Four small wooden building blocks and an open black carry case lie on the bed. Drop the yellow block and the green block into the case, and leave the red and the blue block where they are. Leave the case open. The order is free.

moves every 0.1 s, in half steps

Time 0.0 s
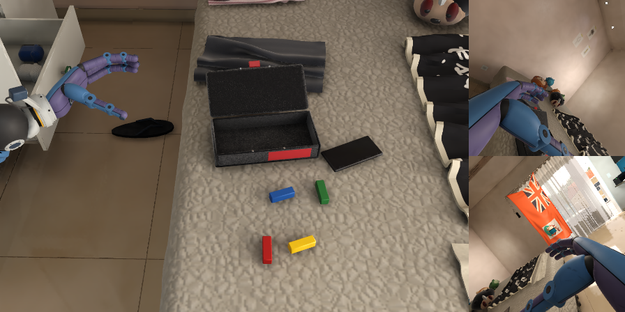C550 R473652268548507588588487453116t515473639i523611642m506611642r489611637e352734179 L447654422600506498498512401116t515527639i523389642m506389642r489389637e297724369

R499496498 L499496498
L508500491500498503500t500497501i500504500m500504500r500504500
L525506483499496508500t500494502i500507500m500507500r500507500
L546516468497494515500t500491502i500510500m500510500r500510500
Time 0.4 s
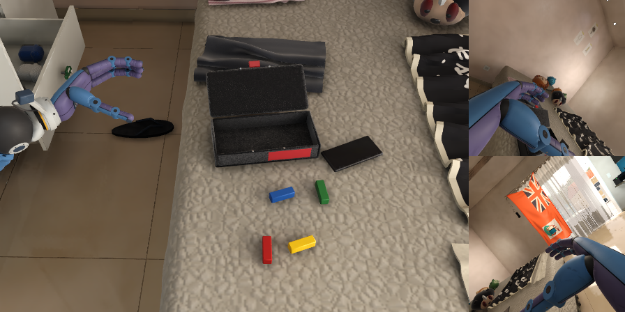C550 R473652268548507588588487453116t515473639i523611642m506611642r489611637e353734179 L450656420600510500499512401112t515522640i523395642m506395642r489394637e301725368

L566526457496490524500t500490501i500510500m500510500r500510500e588528498
L577534448494488528500t500492503i500510500m500510500r500510500e607528496
L580536446494488531500t500491501i500510500m500510500r500510500e615526489
L578540444494488531500t500489500i500510500m500511500r500510500e619522481
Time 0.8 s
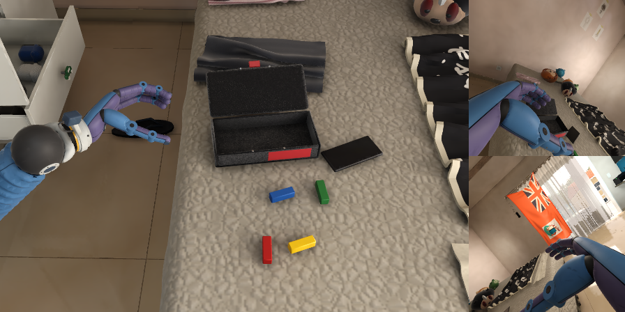C550 R473652268548507588588487453116t515473639i523611642m506611642r489611637e353734179 L466665410595529508506508400086t515509643i523409642m506408642r490408637e322731366

L578540444494488531500t500495498i500511500m500511500r500511500e618518477
L580542446494488531500t500497499i500511500m500511500r500511500e617514472
L580542446494488531500t500496500i500511500m500510500r500511500e611504482
L578544447494490531500t500492498i500510500m500510500r500510500e600494506
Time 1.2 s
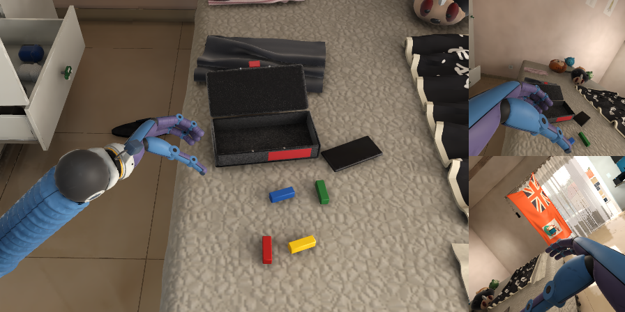C550 R473652268548507588587487453116t515473639i523611642m506611642r489611637e353734179 L483676399585550515514506401067t515505643i523423642m506423642r490422637e346734360

L577546448495490529500t500492500i500505500m500505500r500505500e594490514
L578548450495488529500t500493501i500503500m500504500r500503500e597490493
L578550450493488529500t500492501e603490471
L579550451493488529500t500495500e601484472
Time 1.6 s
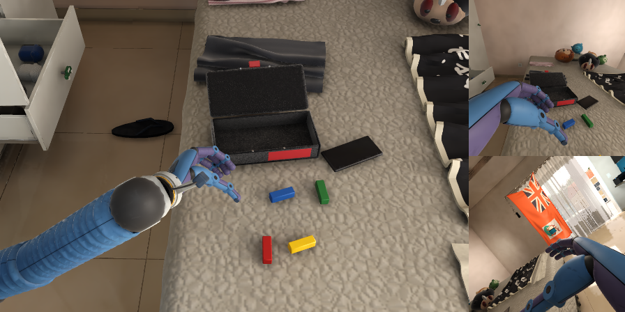C550 R473652268548507588587487453116t515473639i523611642m506611642r489611637e353734180 L499689389572567519521505402052t515494644i523428642m506428642r490427637e367732359

L578554453494488531500t500492502i500506499m500503499e595478493
L577554456494488531500t500499500i500501500m500499500e592472503
L577556461493488529500t500499500m500499500e591472485
L573556466494490528500t500499499e584474468
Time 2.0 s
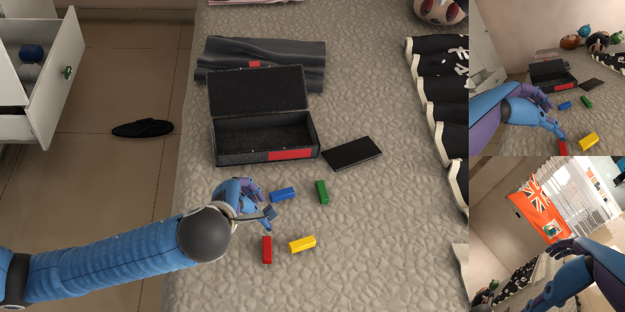C550 R473652268548507588587487453116t515473639i523611642m506611642r489611637e352734180 L514702380553582522529507404048t515491644i523429642m506428642r490427637e386727356

L567554472495490525500t500498500i500499500e576476464
L553544480495492519500i500499500
L537530488496494514500
L520514496499498508500
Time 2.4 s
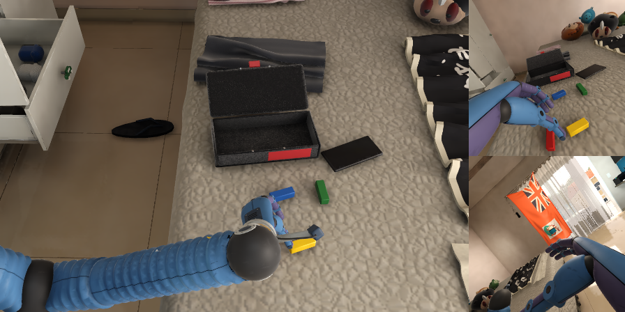C550 R473652268548507588588487453116t515473639i523611642m506611642r489611637e353734180 L524712376540589522533509406046t515489644i523428642m506428642r490427637e399723350

L506504498500500503500
R497498500
hold
hold
L500496500
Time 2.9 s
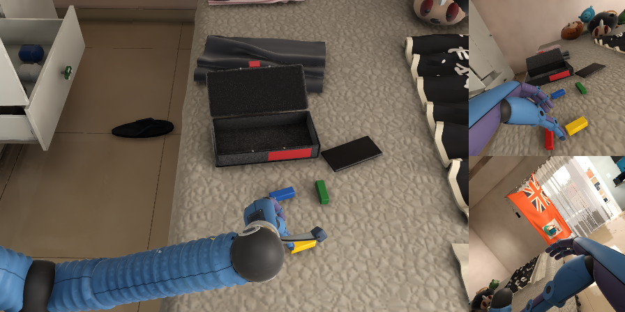C550 R473652268548507588587487453116t515473639i523611642m506611642r489611637e352734180 L524712376540589522533509406046t515489644i523428642m506428642r490427637e400722350

hold
L507504502t500496500i500504500m500503500r500504500
L518518506t500497501i500501500m500501500
L530538512500498500500t500493501i500504499m500502500
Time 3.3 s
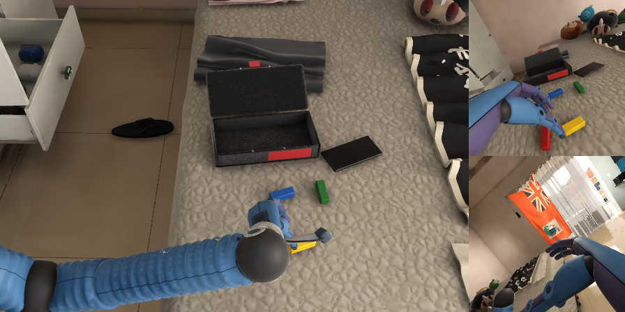C550 R473652268548507588588487453116t515473639i523611642m506611642r489611637e352734180 L527715377540589522533509406041t515486645i523430642m506430642r490430637e401722349

L540554514t500499500i500502500m500502500r500501500
L538558513500498500500t500498500m500501500e514492499
L530552512t500495500i500503500m500502500r500504500e511494501
L520540509t500498499i500502500m500503500r500503500e507496499
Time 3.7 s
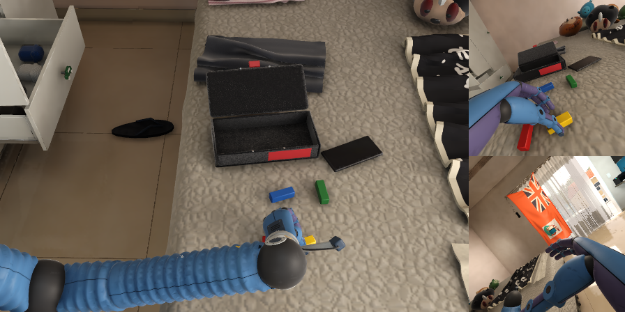C550 R473652268548507588588487453116t515473639i523611642m506611642r489611637e352734180 L534726380539589523534509406035t515482645i523433642m506431642r490432637e404720349

L514528504499500498500t499497499i500505500m500505500r500505500e504498499
L507512502t499496499m500504500r500505500
Lt500495500i500505500m500504500r500505500
Lt500495500i500505500m500504500r500505500
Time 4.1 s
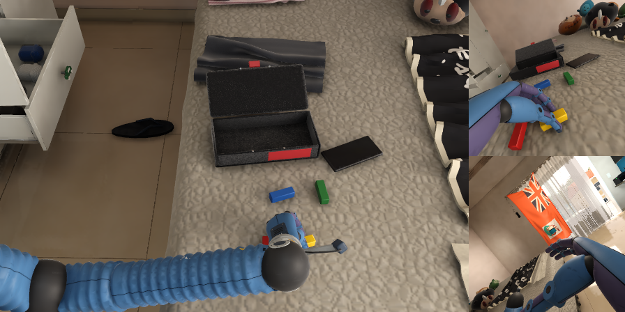C550 R473652268548507588588487453116t515473639i523611642m506611642r489611637e352734180 L536731381540589522534508406023t515476644i523439642m506438642r490439637e404720349

Lt500495500i500505500m500504500r500505500
Lt500499500i500499500m500505500r500502500
Lm500505500r500499500
Lt500497500i500503499m500499500r500501499
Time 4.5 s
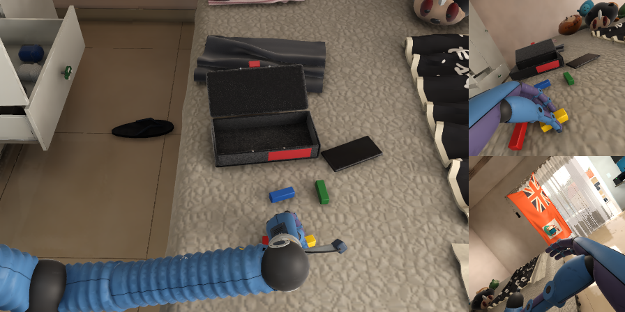C550 R473652268548507588588487453116t515473639i523611642m506611642r489611637e352734180 L536731381540589522534508406021t515476644i523440642m506440642r490441638e404720349

Lt500492500i499506499m500500499
hold
Lm500502499
hold
L499494498
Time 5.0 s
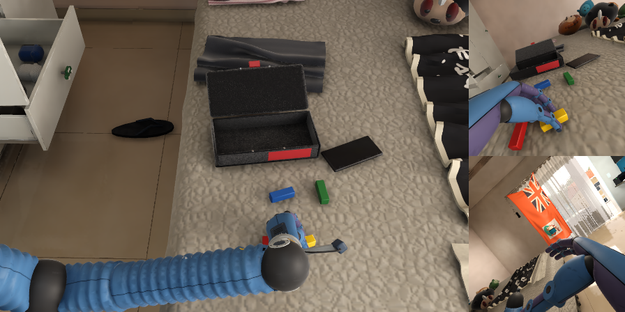C550 R473652268548507588588487453116t515473639i523611642m506611642r489611637e352734180 L536731381540589522534508406020t515475644i523440643m506440642r490441637e404720349

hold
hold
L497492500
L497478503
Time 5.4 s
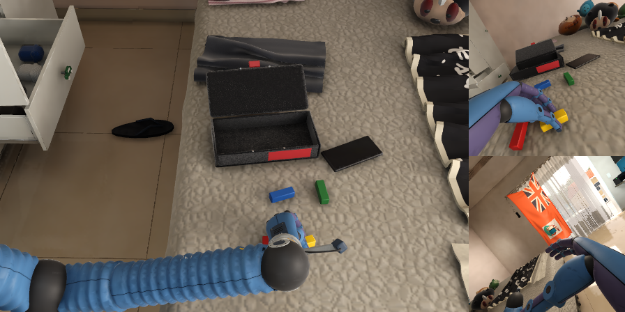C550 R473652268548507588588487453116t515473639i523611642m506611642r489611637e352734180 L536730381540589522534508406020t515475644i523440643m506440642r489441637e404720349

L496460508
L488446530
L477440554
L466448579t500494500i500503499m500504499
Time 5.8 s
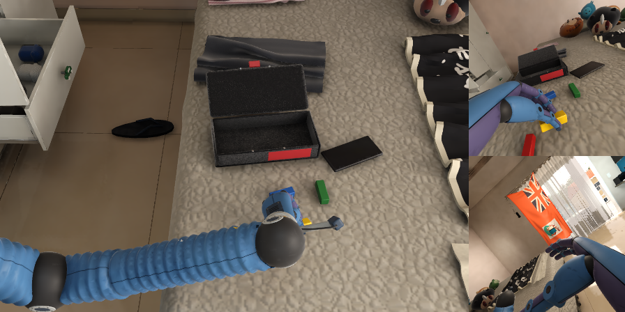C550 R473652268548507588588487453116t515473639i523611642m506611642r489611637e352734180 L533720389540589522534508406015t515472644i522444642m506440642r490441637e405719352

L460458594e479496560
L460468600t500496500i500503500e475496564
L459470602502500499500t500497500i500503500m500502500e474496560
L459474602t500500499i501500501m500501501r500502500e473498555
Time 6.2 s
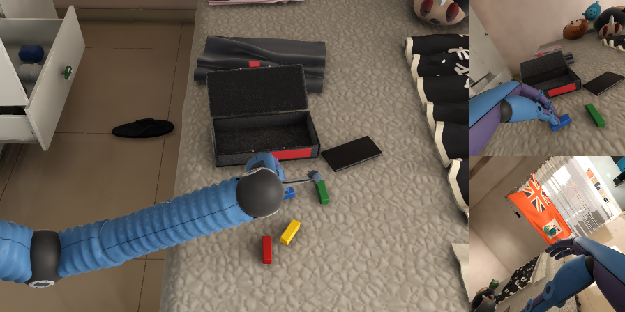C550 R473652268548507588588487453116t515473639i523611642m506611642r489611637e352734179 L525714410540589522534508406004t515465644i522448641m506444641r490442637e400719365

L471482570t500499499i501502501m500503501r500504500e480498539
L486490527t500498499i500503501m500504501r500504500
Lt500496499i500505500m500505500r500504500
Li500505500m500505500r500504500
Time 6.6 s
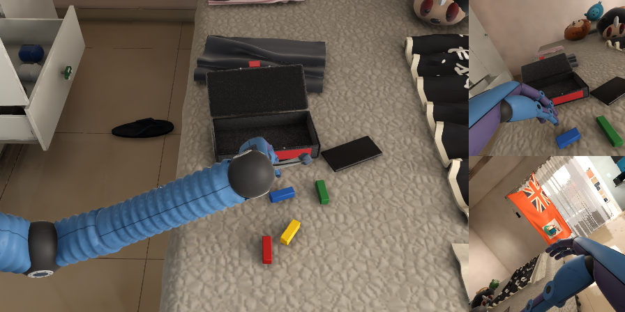C550 R473652268548507588588487453116t515473639i523611642m506611642r489611637e352734179 L522712417540589523534509406000t515463643i523451643m506449642r490447637e397719370

R497496497 L499496498i500505500m500505500r500504500
R499496498 L497494497501504502500t500506501i500497500m500498500r500500501
L499494493504510505500t500510501i500493499m500494500r500495500
L500494487508518507500t500512501i501490499m500490500r500491500
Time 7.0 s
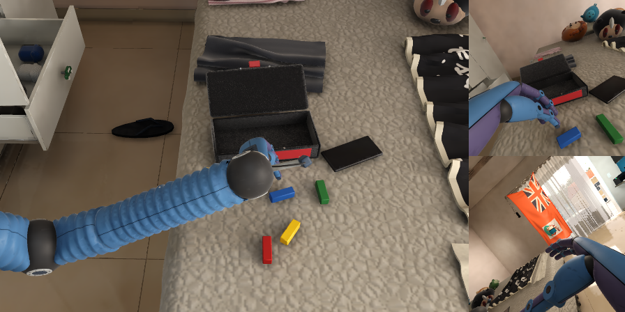C550 R473652268548507588588487453116t515473639i523611642m506611642r489611637e353734179 L522712416539589522529511405008t515470644i524447642m506447642r490446637e396719371

L502494483510528510500t500512501i500489500m500490500r500490500
L501494482512534511500t500511500i499489500m500489500r500490500
R497498500 L501492482514534511500t500511500i499489500m500489500r500490500
L501492479514534511500t500510500i500490500m500490500r500490500e473494540
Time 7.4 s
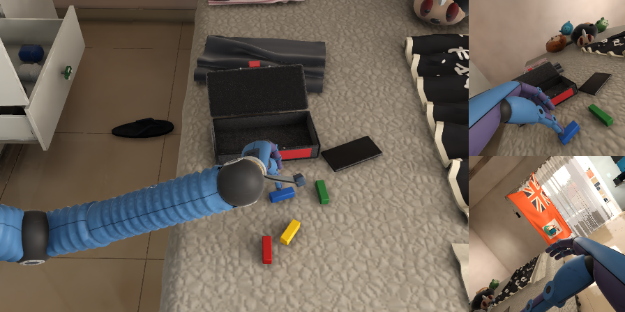C550 R473652268548507588588487453116t515473639i523611642m506611642r489611637e352734180 L523712412537590522505522403037t515484644i523433642m506432642r490432637e391719377

L501492479513534513500e474492541
L501492479513534513500i500497500e476492540
L501490479512534511500
R497496497 L499490480512536511500
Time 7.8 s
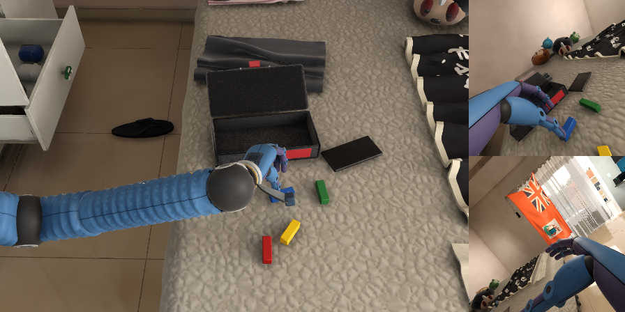C550 R473653268548507588588487453116t515473639i523611642m506611642r489611637e352734180 L523711409534591522482529406046t515489645i523428642m506428642r490427637e386717386

L498490478513536513500
L499490480513534513500
L501490479513534513500
L501490479512534511500e482478545
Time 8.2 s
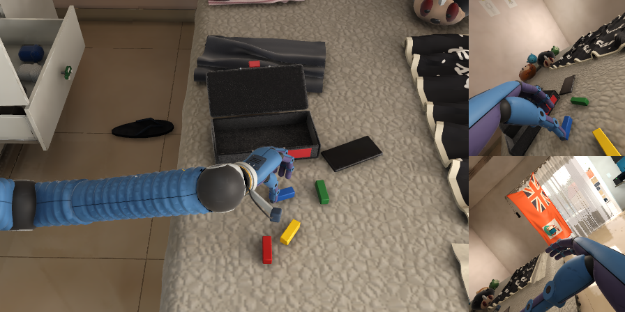C550 R473652268548507588588487453116t515473639i523611642m506611642r489611637e352734179 L523710404530592523453536419046t515489645i523428642m506428642r490427637e382714394

L499492480512534511500
L499490480513534513500
L501490479513534513500
L501490479512534511500
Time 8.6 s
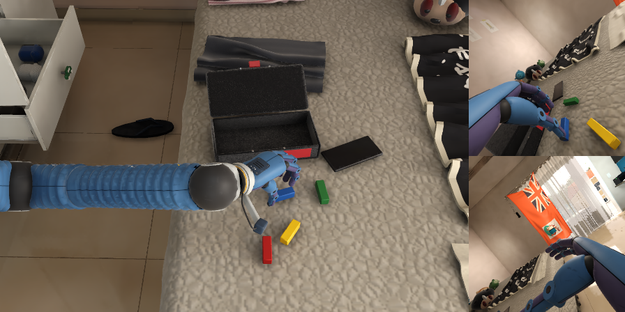C550 R473652268548507588588487453116t515473639i523611642m506611642r489611637e352734179 L523709400528593525432537437046t515489645i523428642m506428642r490427637e379709403

L501490479512534511500
L499490480513536513500
L499490480513536513500e497464547
L501490479512534511500e498462545
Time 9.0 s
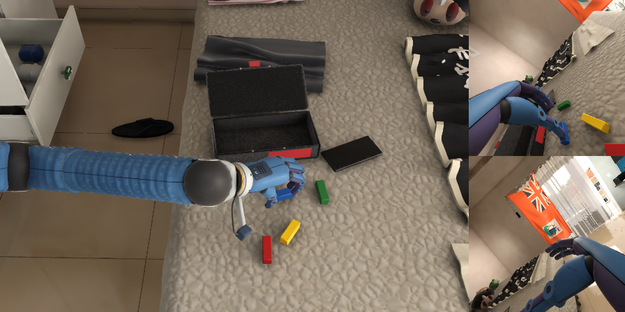C550 R473652268548507588588487453116t515473639i523611642m506611642r489611637e352734179 L523708396526593527415535461046t515489645i523428642m506428642r490427637e378702412

L501490479512534511500e500464538
R499496498 L501490479513534513500e501464536
L498492478513534513500
L500494477511534514500
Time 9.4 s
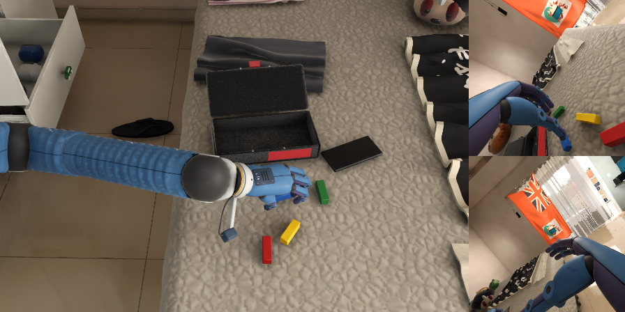C550 R473652268548507588588487453116t515473639i523611642m506611642r489611637e352734179 L523707392524592530405530487046t515489645i523428642m506428642r490427637e378694420

L501492479510534512500
L501492479512534511500
L501494479513534513500
L502496477513534513500
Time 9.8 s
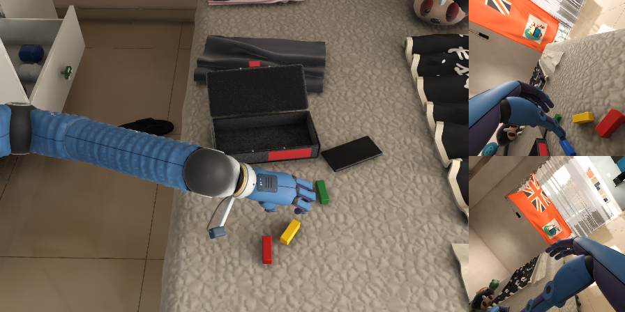C550 R473652268548507588588487453116t515473639i523611642m506611642r489611637e352734179 L524707387524591533403520513046t515489645i523428642m506428642r490427637e380687426

L502500477511536514500
L502502480513536513500
L503504485513534513500
L506508488512532511500
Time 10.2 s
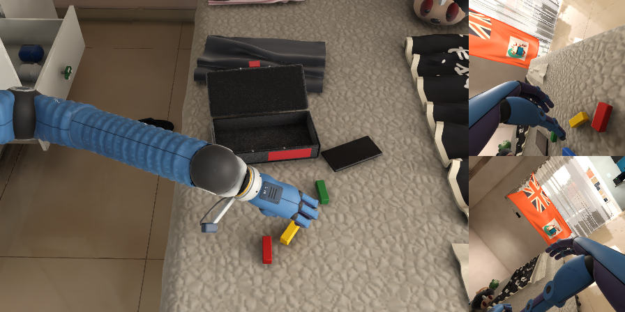C550 R473652268548507588588487453116t515473639i523611642m506611642r489611637e352734179 L525708384524590536408509539046t515489645i523428642m506428642r490427637e384679431

L504510492510530512500
L502508496508526509500
L502504499505520506500
L500502497504512505500
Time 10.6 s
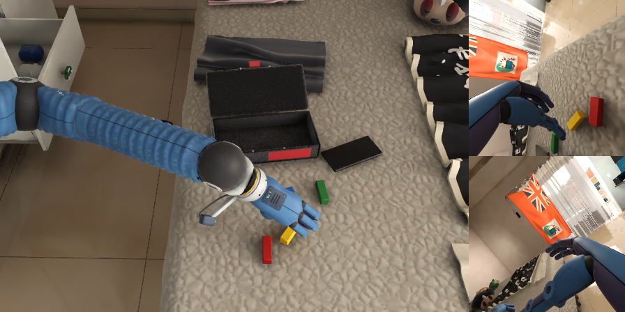C550 R473652268548507588588487453116t515473639i523611642m506611642r489611637e352734179 L526711383525589537416501554046t515489645i523428642m506428642r490427637e386675433

hold
hold
hold
L499514498
L501536502500502500500i500502500m500502500r500502500
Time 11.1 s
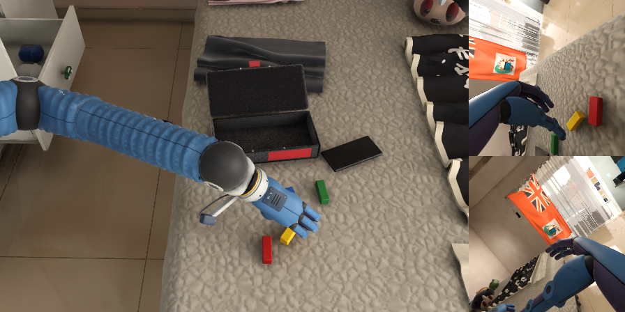C550 R473652268548507588588487453116t515473639i523611642m506611642r489611637e352734179 L526712383524589538416500555046t515489645i523428642m506428642r490427637e386675433

L506558508t500497500i500504500m500504500r500504500
L510566515499502498500
L512562518t500500499i500501500m500501500
L511548520t500496500i500503499m500502499r500505500
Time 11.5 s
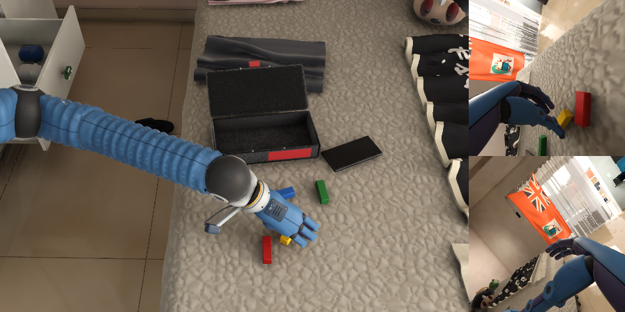C550 R473652268548507588588487453116t515473639i523611642m506611642r489611637e352734179 L528724385525590537417500556040t515486645i523432642m506432642r490431637e385679431

L509532514t500499500i500502500m500502500r500501500
L505520509t500496500i500504500m500505500r500504500
L503508503t500495500i500504500r500505500
Li500505500m500505500
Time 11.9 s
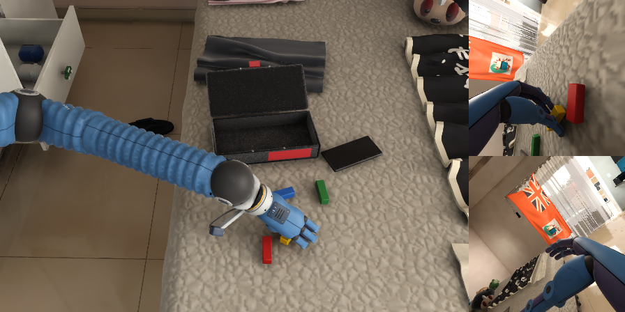C550 R473652268548507588588487453116t515473639i523611642m506611642r489611637e352734179 L530732388525590537417500556031t515482644i523436642m506436642r490436637e385680429

Lt499495500i500504500m500505500r500505500
Lt499495500i500504500m500505500r500505500
Lt500495500i500505500m500505500r500505500
Lt500499500i499500500m500501500r500504500
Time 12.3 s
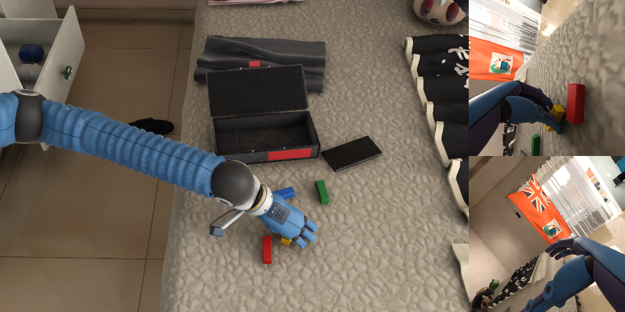C550 R473652268548507588588487453116t515473639i523611642m506611642r489611637e352734179 L530732388525590537417501556023t515478644i523440642m506441643r490443637e385680429

Lt501495500i499502499m500501499
Lt501493500i499503498m500502498
hold
L497486500t500494500i500504499m500504499r500501500
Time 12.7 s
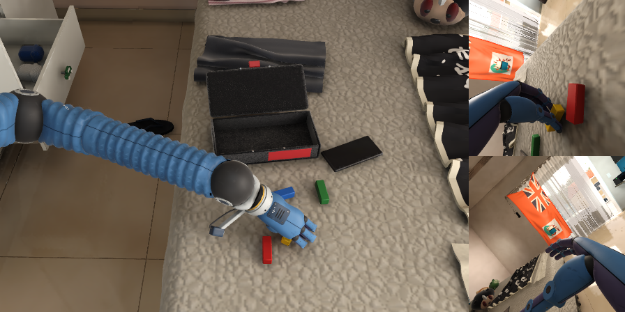C550 R473652268548507588588487453116t515473639i523611642m506611642r489611637e352734179 L530732388525590537417501556021t515476644i523440642m506441642r490445638e385680429

L498472501i500505499
L496454514502496499500
L488442533501490502500
L480442558500486500500
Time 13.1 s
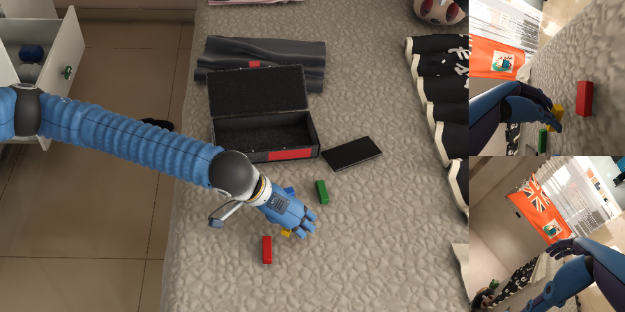C550 R473652268548507588588487453116t515473639i523611642m506611642r489611637e352734179 L529724392524589538415500553021t515476644i523440642m506441643r490446638e384677432

L474450575500482500500
L469460589502480499500
L469466592503480500500
L469472595501478502500
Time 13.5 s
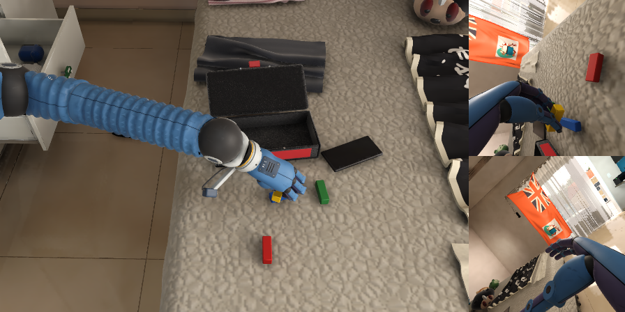C550 R473652268548507588588487453116t515473639i523611642m506611642r489611637e352734179 L523716410519589541409500541021t515476644i523440642m506441643r490446638e377669440

L469474595500478500500
L469478595502480499500e465458530
L469478595503480500500
L468482598501478502500
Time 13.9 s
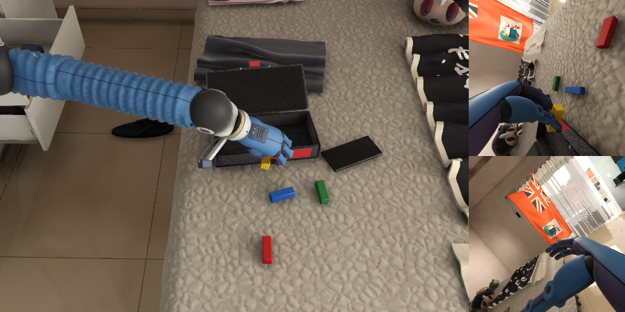C550 R473652268548507588588487453116t515473639i523611642m506611642r489611637e352734179 L516712431512589544404500527021t515476644i523440642m506441643r490446638e369660446

L468484598500478500500
L469490592502480499500
L473492584503482500500
L476494569501486502500
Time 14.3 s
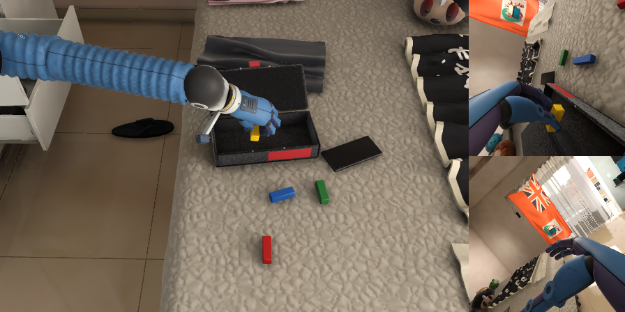C550 R473652268548507588588487453116t515473639i523611642m506611642r489611637e352734179 L510711451506589545401500512021t515476644i523440642m506441643r490446638e364653451

L482496548500490500500
L490496529502494499500
L495498509
hold
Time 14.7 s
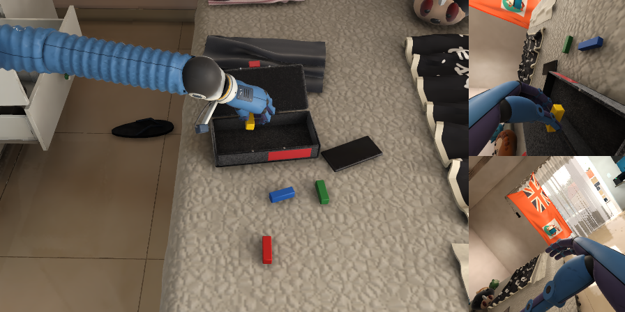C550 R473652268548507588588487453116t515473639i523611642m506611642r489611637e352734179 L508711458504589546400500508021t515476644i523440642m506441643r490446638e362650452

hold
hold
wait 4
L499510498
L499528498
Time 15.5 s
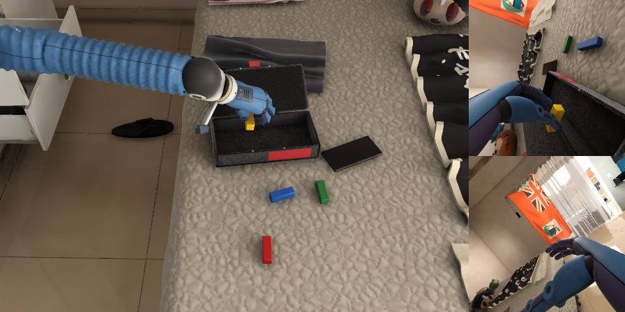C550 R473652268548507588588487453116t515473639i523611642m506611642r489611637e352734179 L508711458504589546400500508021t515476644i523440642m506441643r490446638e362651452

L497548497
L499556498499500498500
L499554498
L499544498500500500500
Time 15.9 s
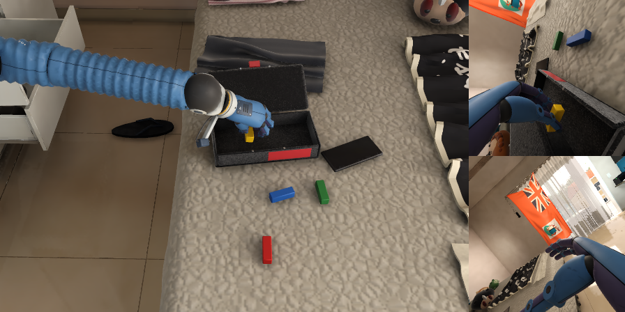C550 R473652268548507588588487453116t515473639i523611642m506611642r489611637e352734179 L508722458504589545400500508021t515476644i523440642m506441643r490446638e362657449

L499530498
L499518498t500496500i499503499m500503498
L499506498t500499500i500501499m500501499
Lt500501500i500499500m500499500
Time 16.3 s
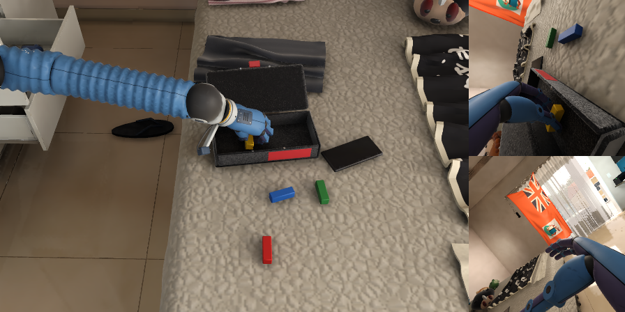C550 R473652268548507588588487453116t515473639i523611642m506611642r489611637e352734179 L508729458503589545400500508021t515476644i523440642m506441643r490446638e362660448

Lr500499500
Lt500501500i500499500m500499500r500498500
Lt500501500i500499500m500499500r500498500
Lt500504500i500497500m500497500r500496500
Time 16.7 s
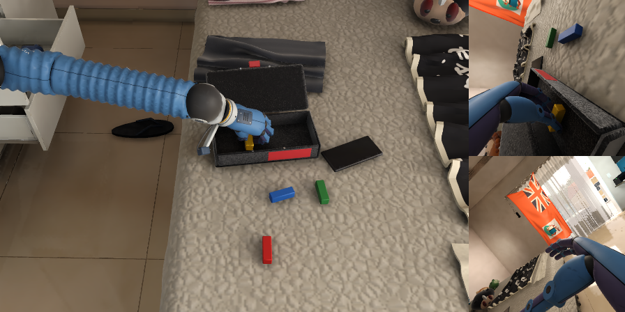C550 R473652268548507588588487453116t515473639i523611642m506611642r489611637e352734179 L508729458503589546400500508024t515478644i523438642m506439643r490444638e362660448

Lt500506500i500495500m500494500r500492500
Lr500490500
Li500498500m500497499
Lr500496500
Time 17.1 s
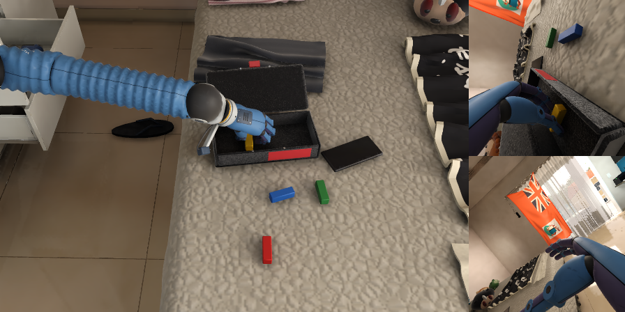C550 R473652268548507588588487453116t515473639i523611642m506611642r489611637e352734179 L508729458503589546400500508035t515483644i523433642m506433643r490434638e362660448

hold
hold
L499476498
L501454494
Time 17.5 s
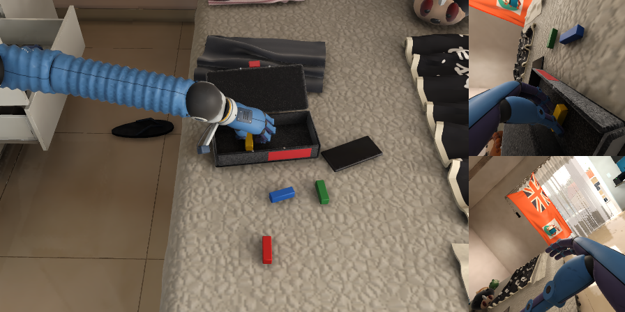C550 R473652268548507588588487453116t515473639i523611642m506611642r489611637e352734179 L508726458504589546400500508035t515484644i523433642m506433642r490433638e362660448

L510428484
L522418470500498500500t500502500i500498500m500499500r500498500
L539422453500494500500t500506500i500495500m500495500r500495500
L552440437500492500500r500495500
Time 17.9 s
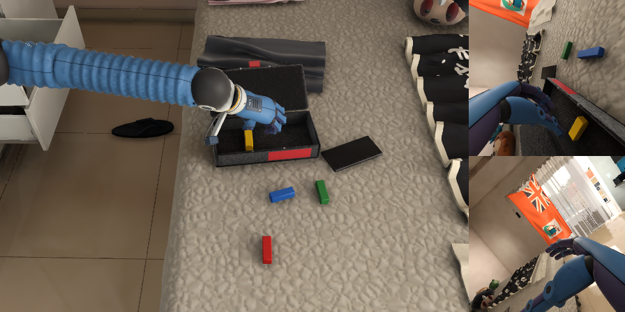C550 R473652268548507588587487453116t515473639i523611642m506611642r489611637e352734179 L514712450502589546400500505043t515487644i523430642m506430642r489429638e367658448

L562454427500492500500
L564462423500492500500
L565470422502492499500
L565478422502492499500
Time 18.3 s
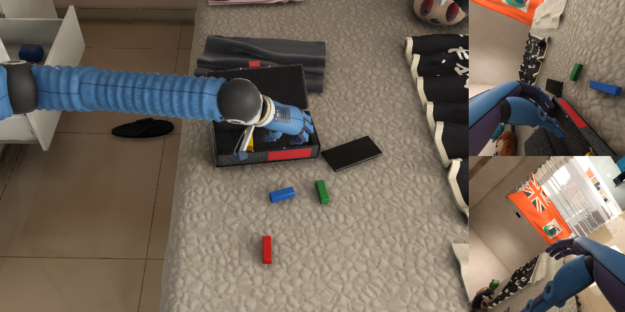C550 R473652268548507588588487453116t515473639i523611642m506611642r489611637e352734179 L527705434500589546400500499046t515489644i523428642m506428642r489427638e383668438

L565482422502492499500
L568488422501492502500
L569496423501492502500e589524435
L570502425502492499500
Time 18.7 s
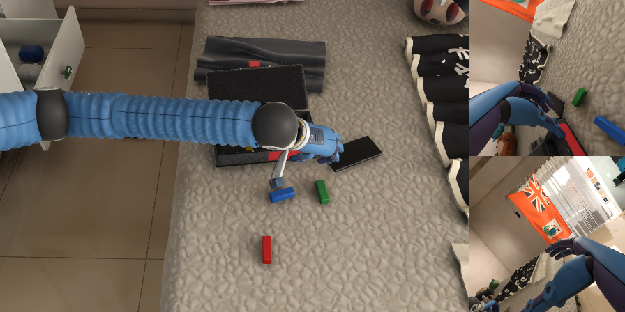C550 R473652268548507588587487453116t515473639i523611642m506611642r489611637e352734179 L540704420496589546400499494046t515489644i523428642m506428642r489427638e401674425

L564512436502492499500
L555522448502494499500
L537526470502496499500
L518524488
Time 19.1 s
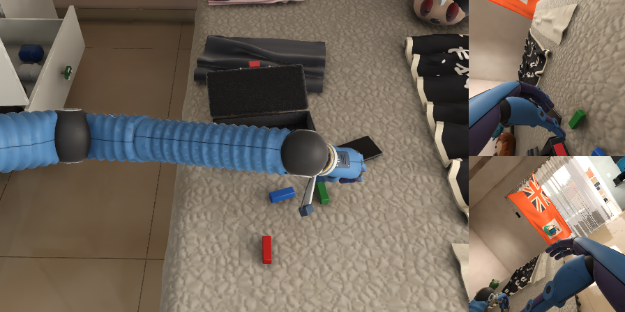C550 R473652268548507588588487453116t515473639i523611642m506611642r489611637e352735180 L552710409494588546401499488046t515489644i523428642m506428642r489427638e413678413

L504512499
L500502500499500498500
hold
L499496498
hold
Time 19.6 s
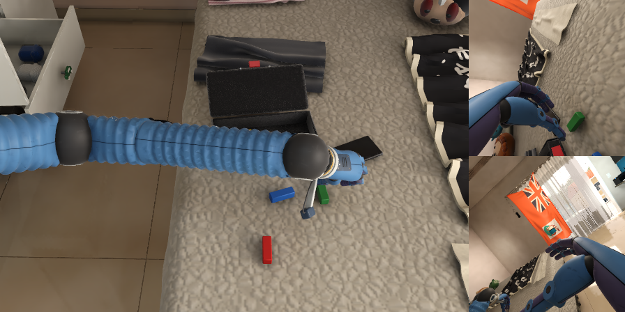C550 R473652268548507588588487453116t515473639i523611642m506611642r489611637e352734179 L553711409495589546401500488046t515489644i523428642m506428642r489427638e414679412

hold
hold
L497494500
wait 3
L498514501t500497500i500504500m500503500r500504500
L497534505t500499500i500502500m500501500
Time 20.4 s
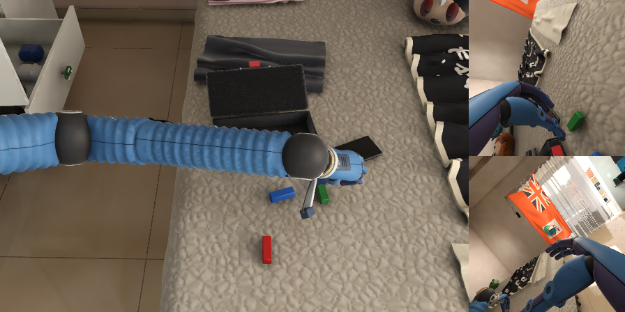C550 R473652268548507588588487453116t515473639i523611642m506611642r489611637e352734180 L552713410495589546401500488045t515489644i523429642m506429642r490428638e413679412

L496556514t500495501i499504499m500501500
L496562521t500498500i500501500m500502500
L495560525503500500500i500501500m500501500
L495548522t500497500i500503500m500501500r500505500
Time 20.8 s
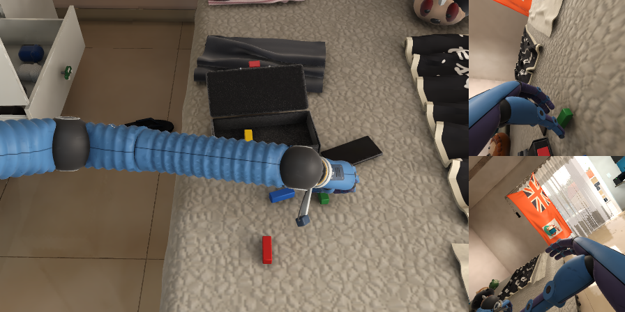C550 R473652268548507588588487453116t515473639i523611642m506611642r489611637e352735180 L552726414494589546401500488039t515486645i523432642m506431642r490431638e411683411

L495532517t500499500i500503500m500502500r500503500
L496520511t500496500i500505500m500505500r500505500
L498506507t500496500i500505500r500505500
Lt500496500i500505500m500505500r500505500
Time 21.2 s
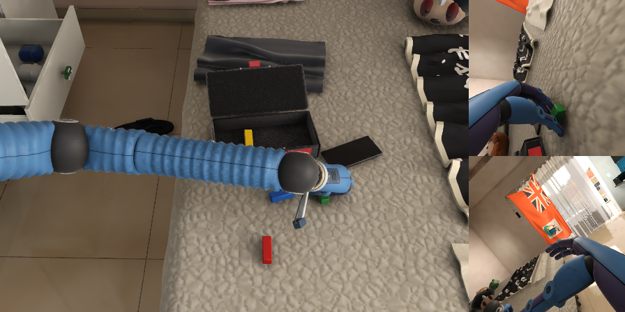C550 R473652268548507588588487453116t515473639i523611642m506611642r489611637e352734180 L551732417494588547401500488030t515482645i523438642m506435642r490437638e410684411

L499494498t500496500i500505500m500505500r500505500
Lt500496500i500505500m500505500r500505500
Lt500501500i500501500m500505500r500505500
Lm500505500r500505500
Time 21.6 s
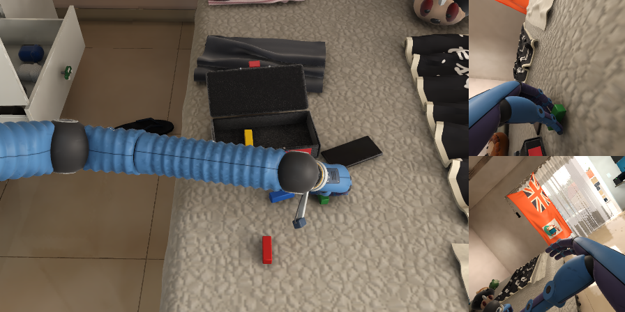C550 R473652268548507588588487453116t515473639i523611642m506611642r489611637e352734180 L551731417494588547401500488024t515480645i523441643m506441642r490444638e410684411

Lt500499500i500502499m500499500
Lt500492501i499504499m500499500
Lt500490500i499505498m500499499
Lt501493500i499504499m500502499
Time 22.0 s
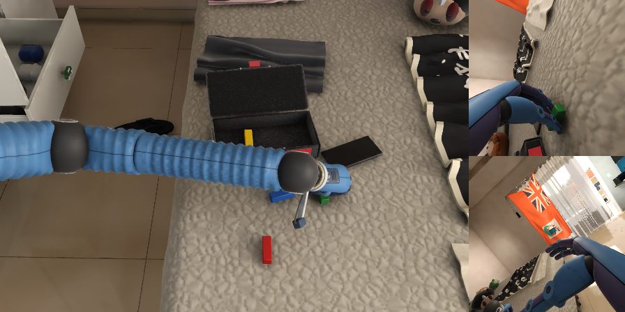C550 R473652268548507588588487453116t515473639i523611642m506611642r489611637e352734180 L551731417494588547401500488022t514478645i523442642m506441642r490447638e410684411

Li500505499
L500496497
hold
hold
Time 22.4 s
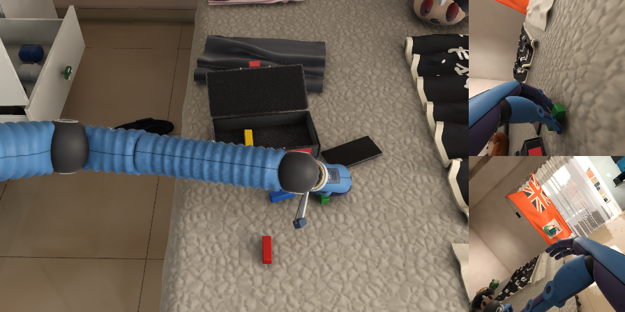C550 R473652268548507588588487453116t515473639i523611642m506611642r489611637e352734180 L552731417494588547401500488021t514478645i523442643m506441642r490447638e410684411

hold
L499482498e505490503
L497462503
L491438518500502500500
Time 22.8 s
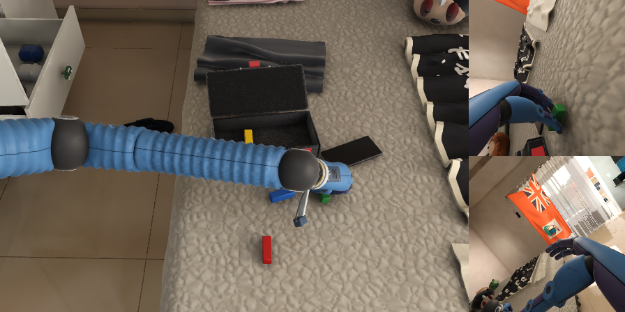C550 R473652268548507588588487453116t515473639i523611642m506611642r489611637e352734179 L552728417495588547401500488021t515478645i524442643m506441642r490447638e410682412

L482430532498504501500
L474430557499504498500
L465440575499506498500
L458454585500508500500
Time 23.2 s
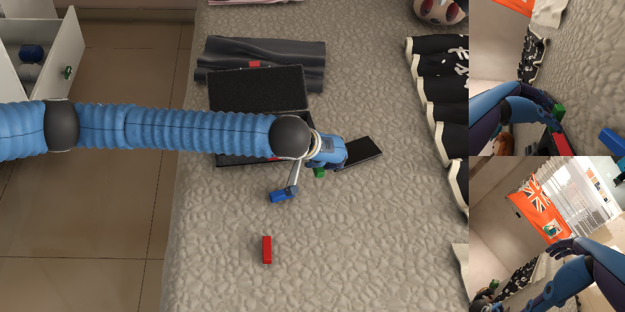C550 R473652268548507588588487453116t515473639i523611642m506611642r489611637e352734179 L547715428497589546400500492021t515478645i524442643m506441642r490447638e404676422

L456462589498508501500
L458472591498506501500
L456480592500506500500
L458488585499506498500
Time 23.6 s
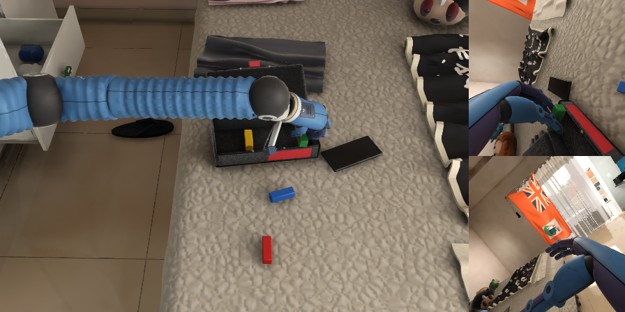C550 R473652268548507588588487453116t515473639i523611642m506611642r489611637e352734179 L538710447499589546400500497021t515478645i524442643m506441642r490447638e394669432

L462496577499506498500i499506498m500501500e459472536
L471502557500504500500
L482502535
L491500515
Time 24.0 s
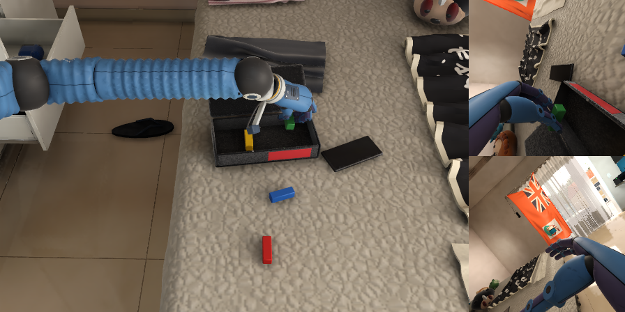C550 R473652268548507588588487453116t515473639i523611642m506611642r489611637e352734179 L533711460500589546400500500021t515478645i524442643m506441642r490447638e387665438

L497496505500500500500
hold
hold
hold
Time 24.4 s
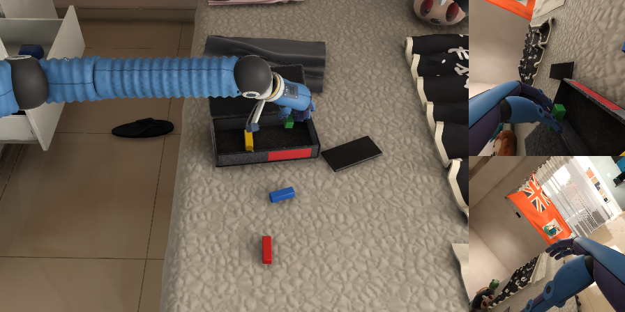C550 R473652268548507588588487454116t515473639i523611642m506611642r489611637e352734179 L532711461500589546400500500021t515478645i524442643m506441642r490447638e387664439

L499510498
L497528500500502500500
L497548500
L499554498
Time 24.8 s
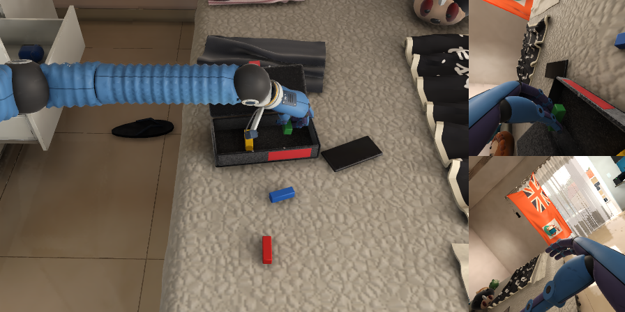C550 R473652268548507588588487453116t515473639i523611642m506611642r489611637e352734179 L532717461500589545400500501021t515478645i524442643m506441642r490447638e386667437

L499552498502500499500
L499542498
L499528498
L499518498t501496500i499504498
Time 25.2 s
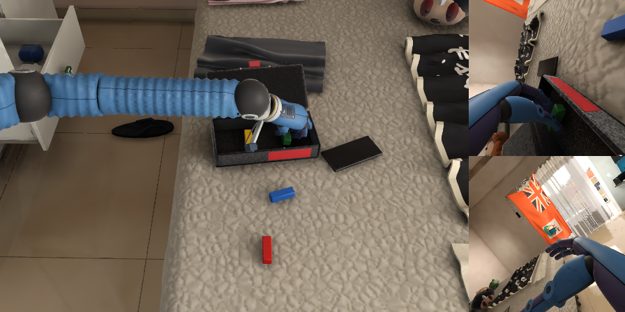C550 R473652268548507588588487453116t515473639i523611642m506611642r489611637e352734179 L532728461501589546400500501021t515478645i524442643m506441642r490447638e387671435

L499508498t500499500i500501499m500501500
Lt500501500i500499500m500499500
Lr500499500
Lt500501500m500499500r500498500
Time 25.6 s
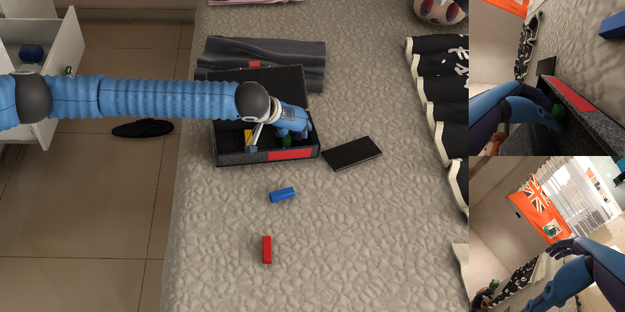C550 R473652268548507588588487453116t515473639i523611642m506611642r489611637e352734179 L533729461501589546400500501024t515479644i524441643m506440643r490447638e387671435

Lt500501500i500499500m500498500r500498500
Lt500504500i500497500m500497500r500496500
Lt500506500i500493500m500494500r500492500
Lr500490500
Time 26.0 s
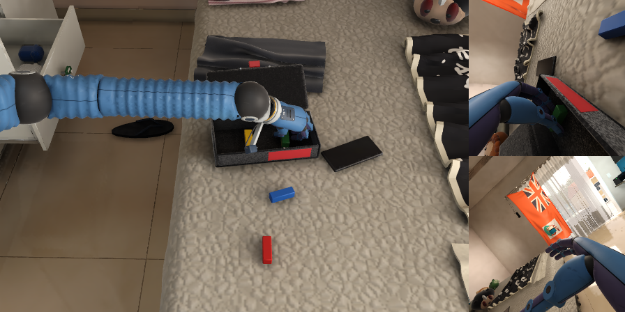C550 R473652268548507588588487453116t515473639i523611642m506611642r489611637e352734179 L532729461501589546400500501034t515484645i524436643m506435643r490440638e387671435

Lt500502500r500491500
Lt500499500
Li499500499
hold
hold
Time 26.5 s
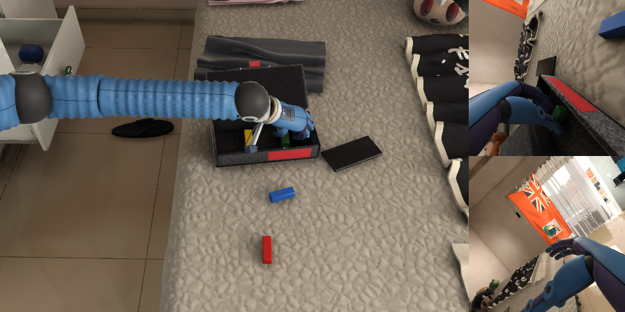C550 R473652268548507588588487453116t515473639i523611642m506611642r489611637e352734179 L533729461501589546400500501035t515484644i523434642m506433643r490433638e387671435

L499476498
L497454497
L493426495
L487410493t500502499i500498500m500498499r500498500
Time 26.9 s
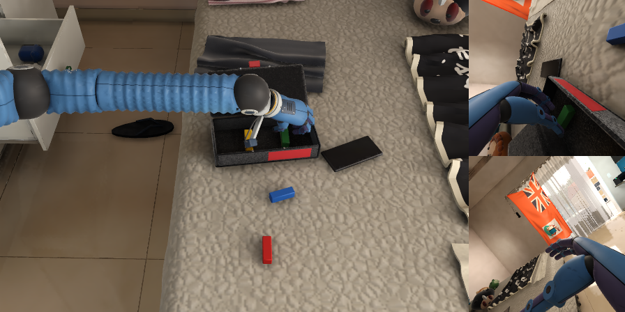C550 R473652268548507588588487453116t515473639i523611642m506611642r489611637e352734179 L532721460501589546400500501035t515484644i523434642m506433643r490433638e386668437

L476402486t500505499i500494500m500495499r500495500
L464406475t500509499i500491500m500492500r500492500
L451416465t500512499i500490500m500490500r500490500e461458534
L444424460t500513498i500490500m500489500r500490500
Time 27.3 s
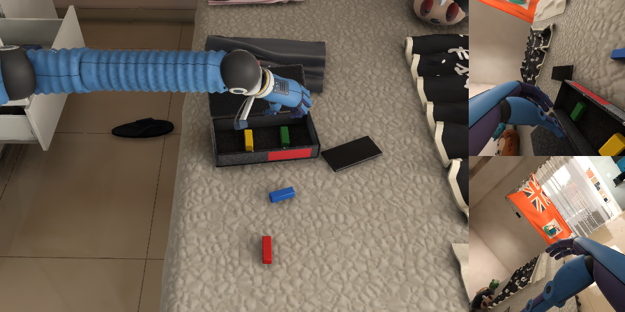C550 R473652268548507588588487453116t515473639i523611642m506611642r489611637e352734179 L525703456501589546400501501052t515492644i523424642m506425642r489424638e379660444

L440440458t500512498i500490500m500489500r500490500
L442456460t500511498i500490500m500490500r500489500
L454476468t500511498i500489500m500490500r500489500
L468490477t500510501i500489500m500490500r500489500
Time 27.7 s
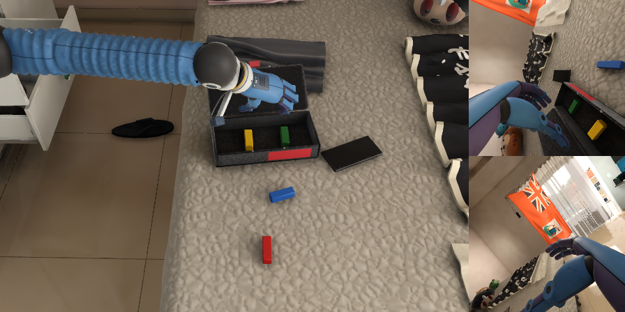C550 R473652268548507588588487453116t515473639i523611642m506611642r489611637e352734179 L514694448501589546400501501080t515506642i523411642m506411642r489410638e370652450

L483498488t500510500i500489500m500489500r500490500
Lt500512499i500490500m500489500r500490500
Lt500512497i500490500m500489500r500490500
Lt500511497i500490500m500490500r500490500
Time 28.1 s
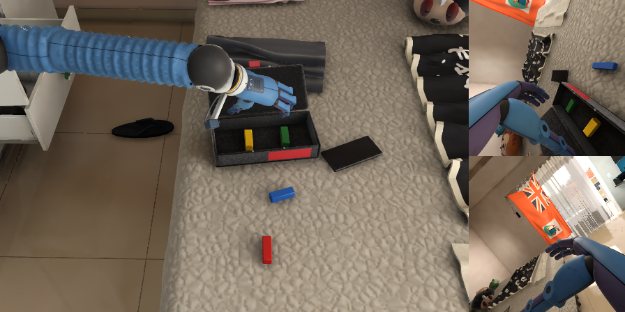C550 R473652268548507588588487453116t515473639i523611642m506611642r489611637e352734179 L512694447501589546400500501105t515518642i523398642m506398642r489398638e369651450

Lt500508497i500493500m500493500r500492499
Li500496500
hold
hold
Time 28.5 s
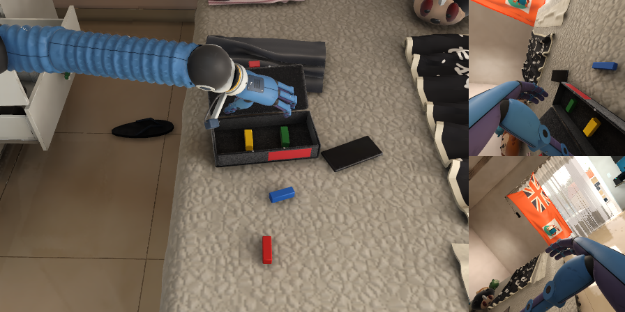C550 R473652268548507588588487453116t515473639i523611642m506611642r489611637e352734179 L512694447501589546400500501116t515527639i523389642m507390642r489388637e369651450

hold
hold
hold
hold
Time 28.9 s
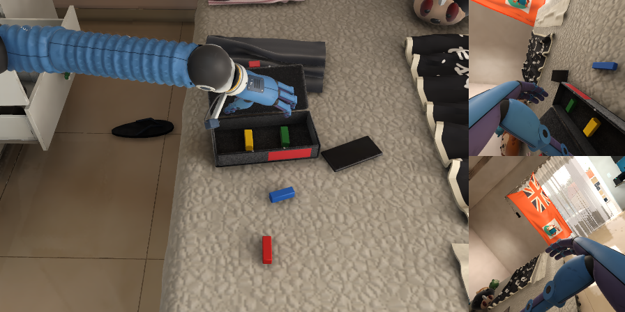C550 R473652268548507588588487453116t515473639i523611642m506611642r489611637e352734179 L512694447501589546400500501116t515527639i523389642m507389642r489388637e369651450

hold
hold
hold
hold
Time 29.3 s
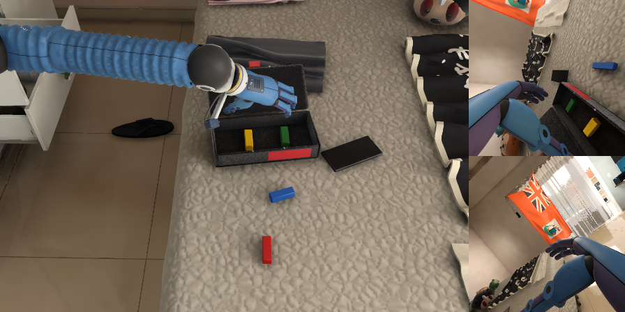C550 R473652268548507588588487453116t515473639i523611642m506611642r489611637e352734179 L512694447501589546400500501116t515527639i523389642m507389642r489388637e369651450

done
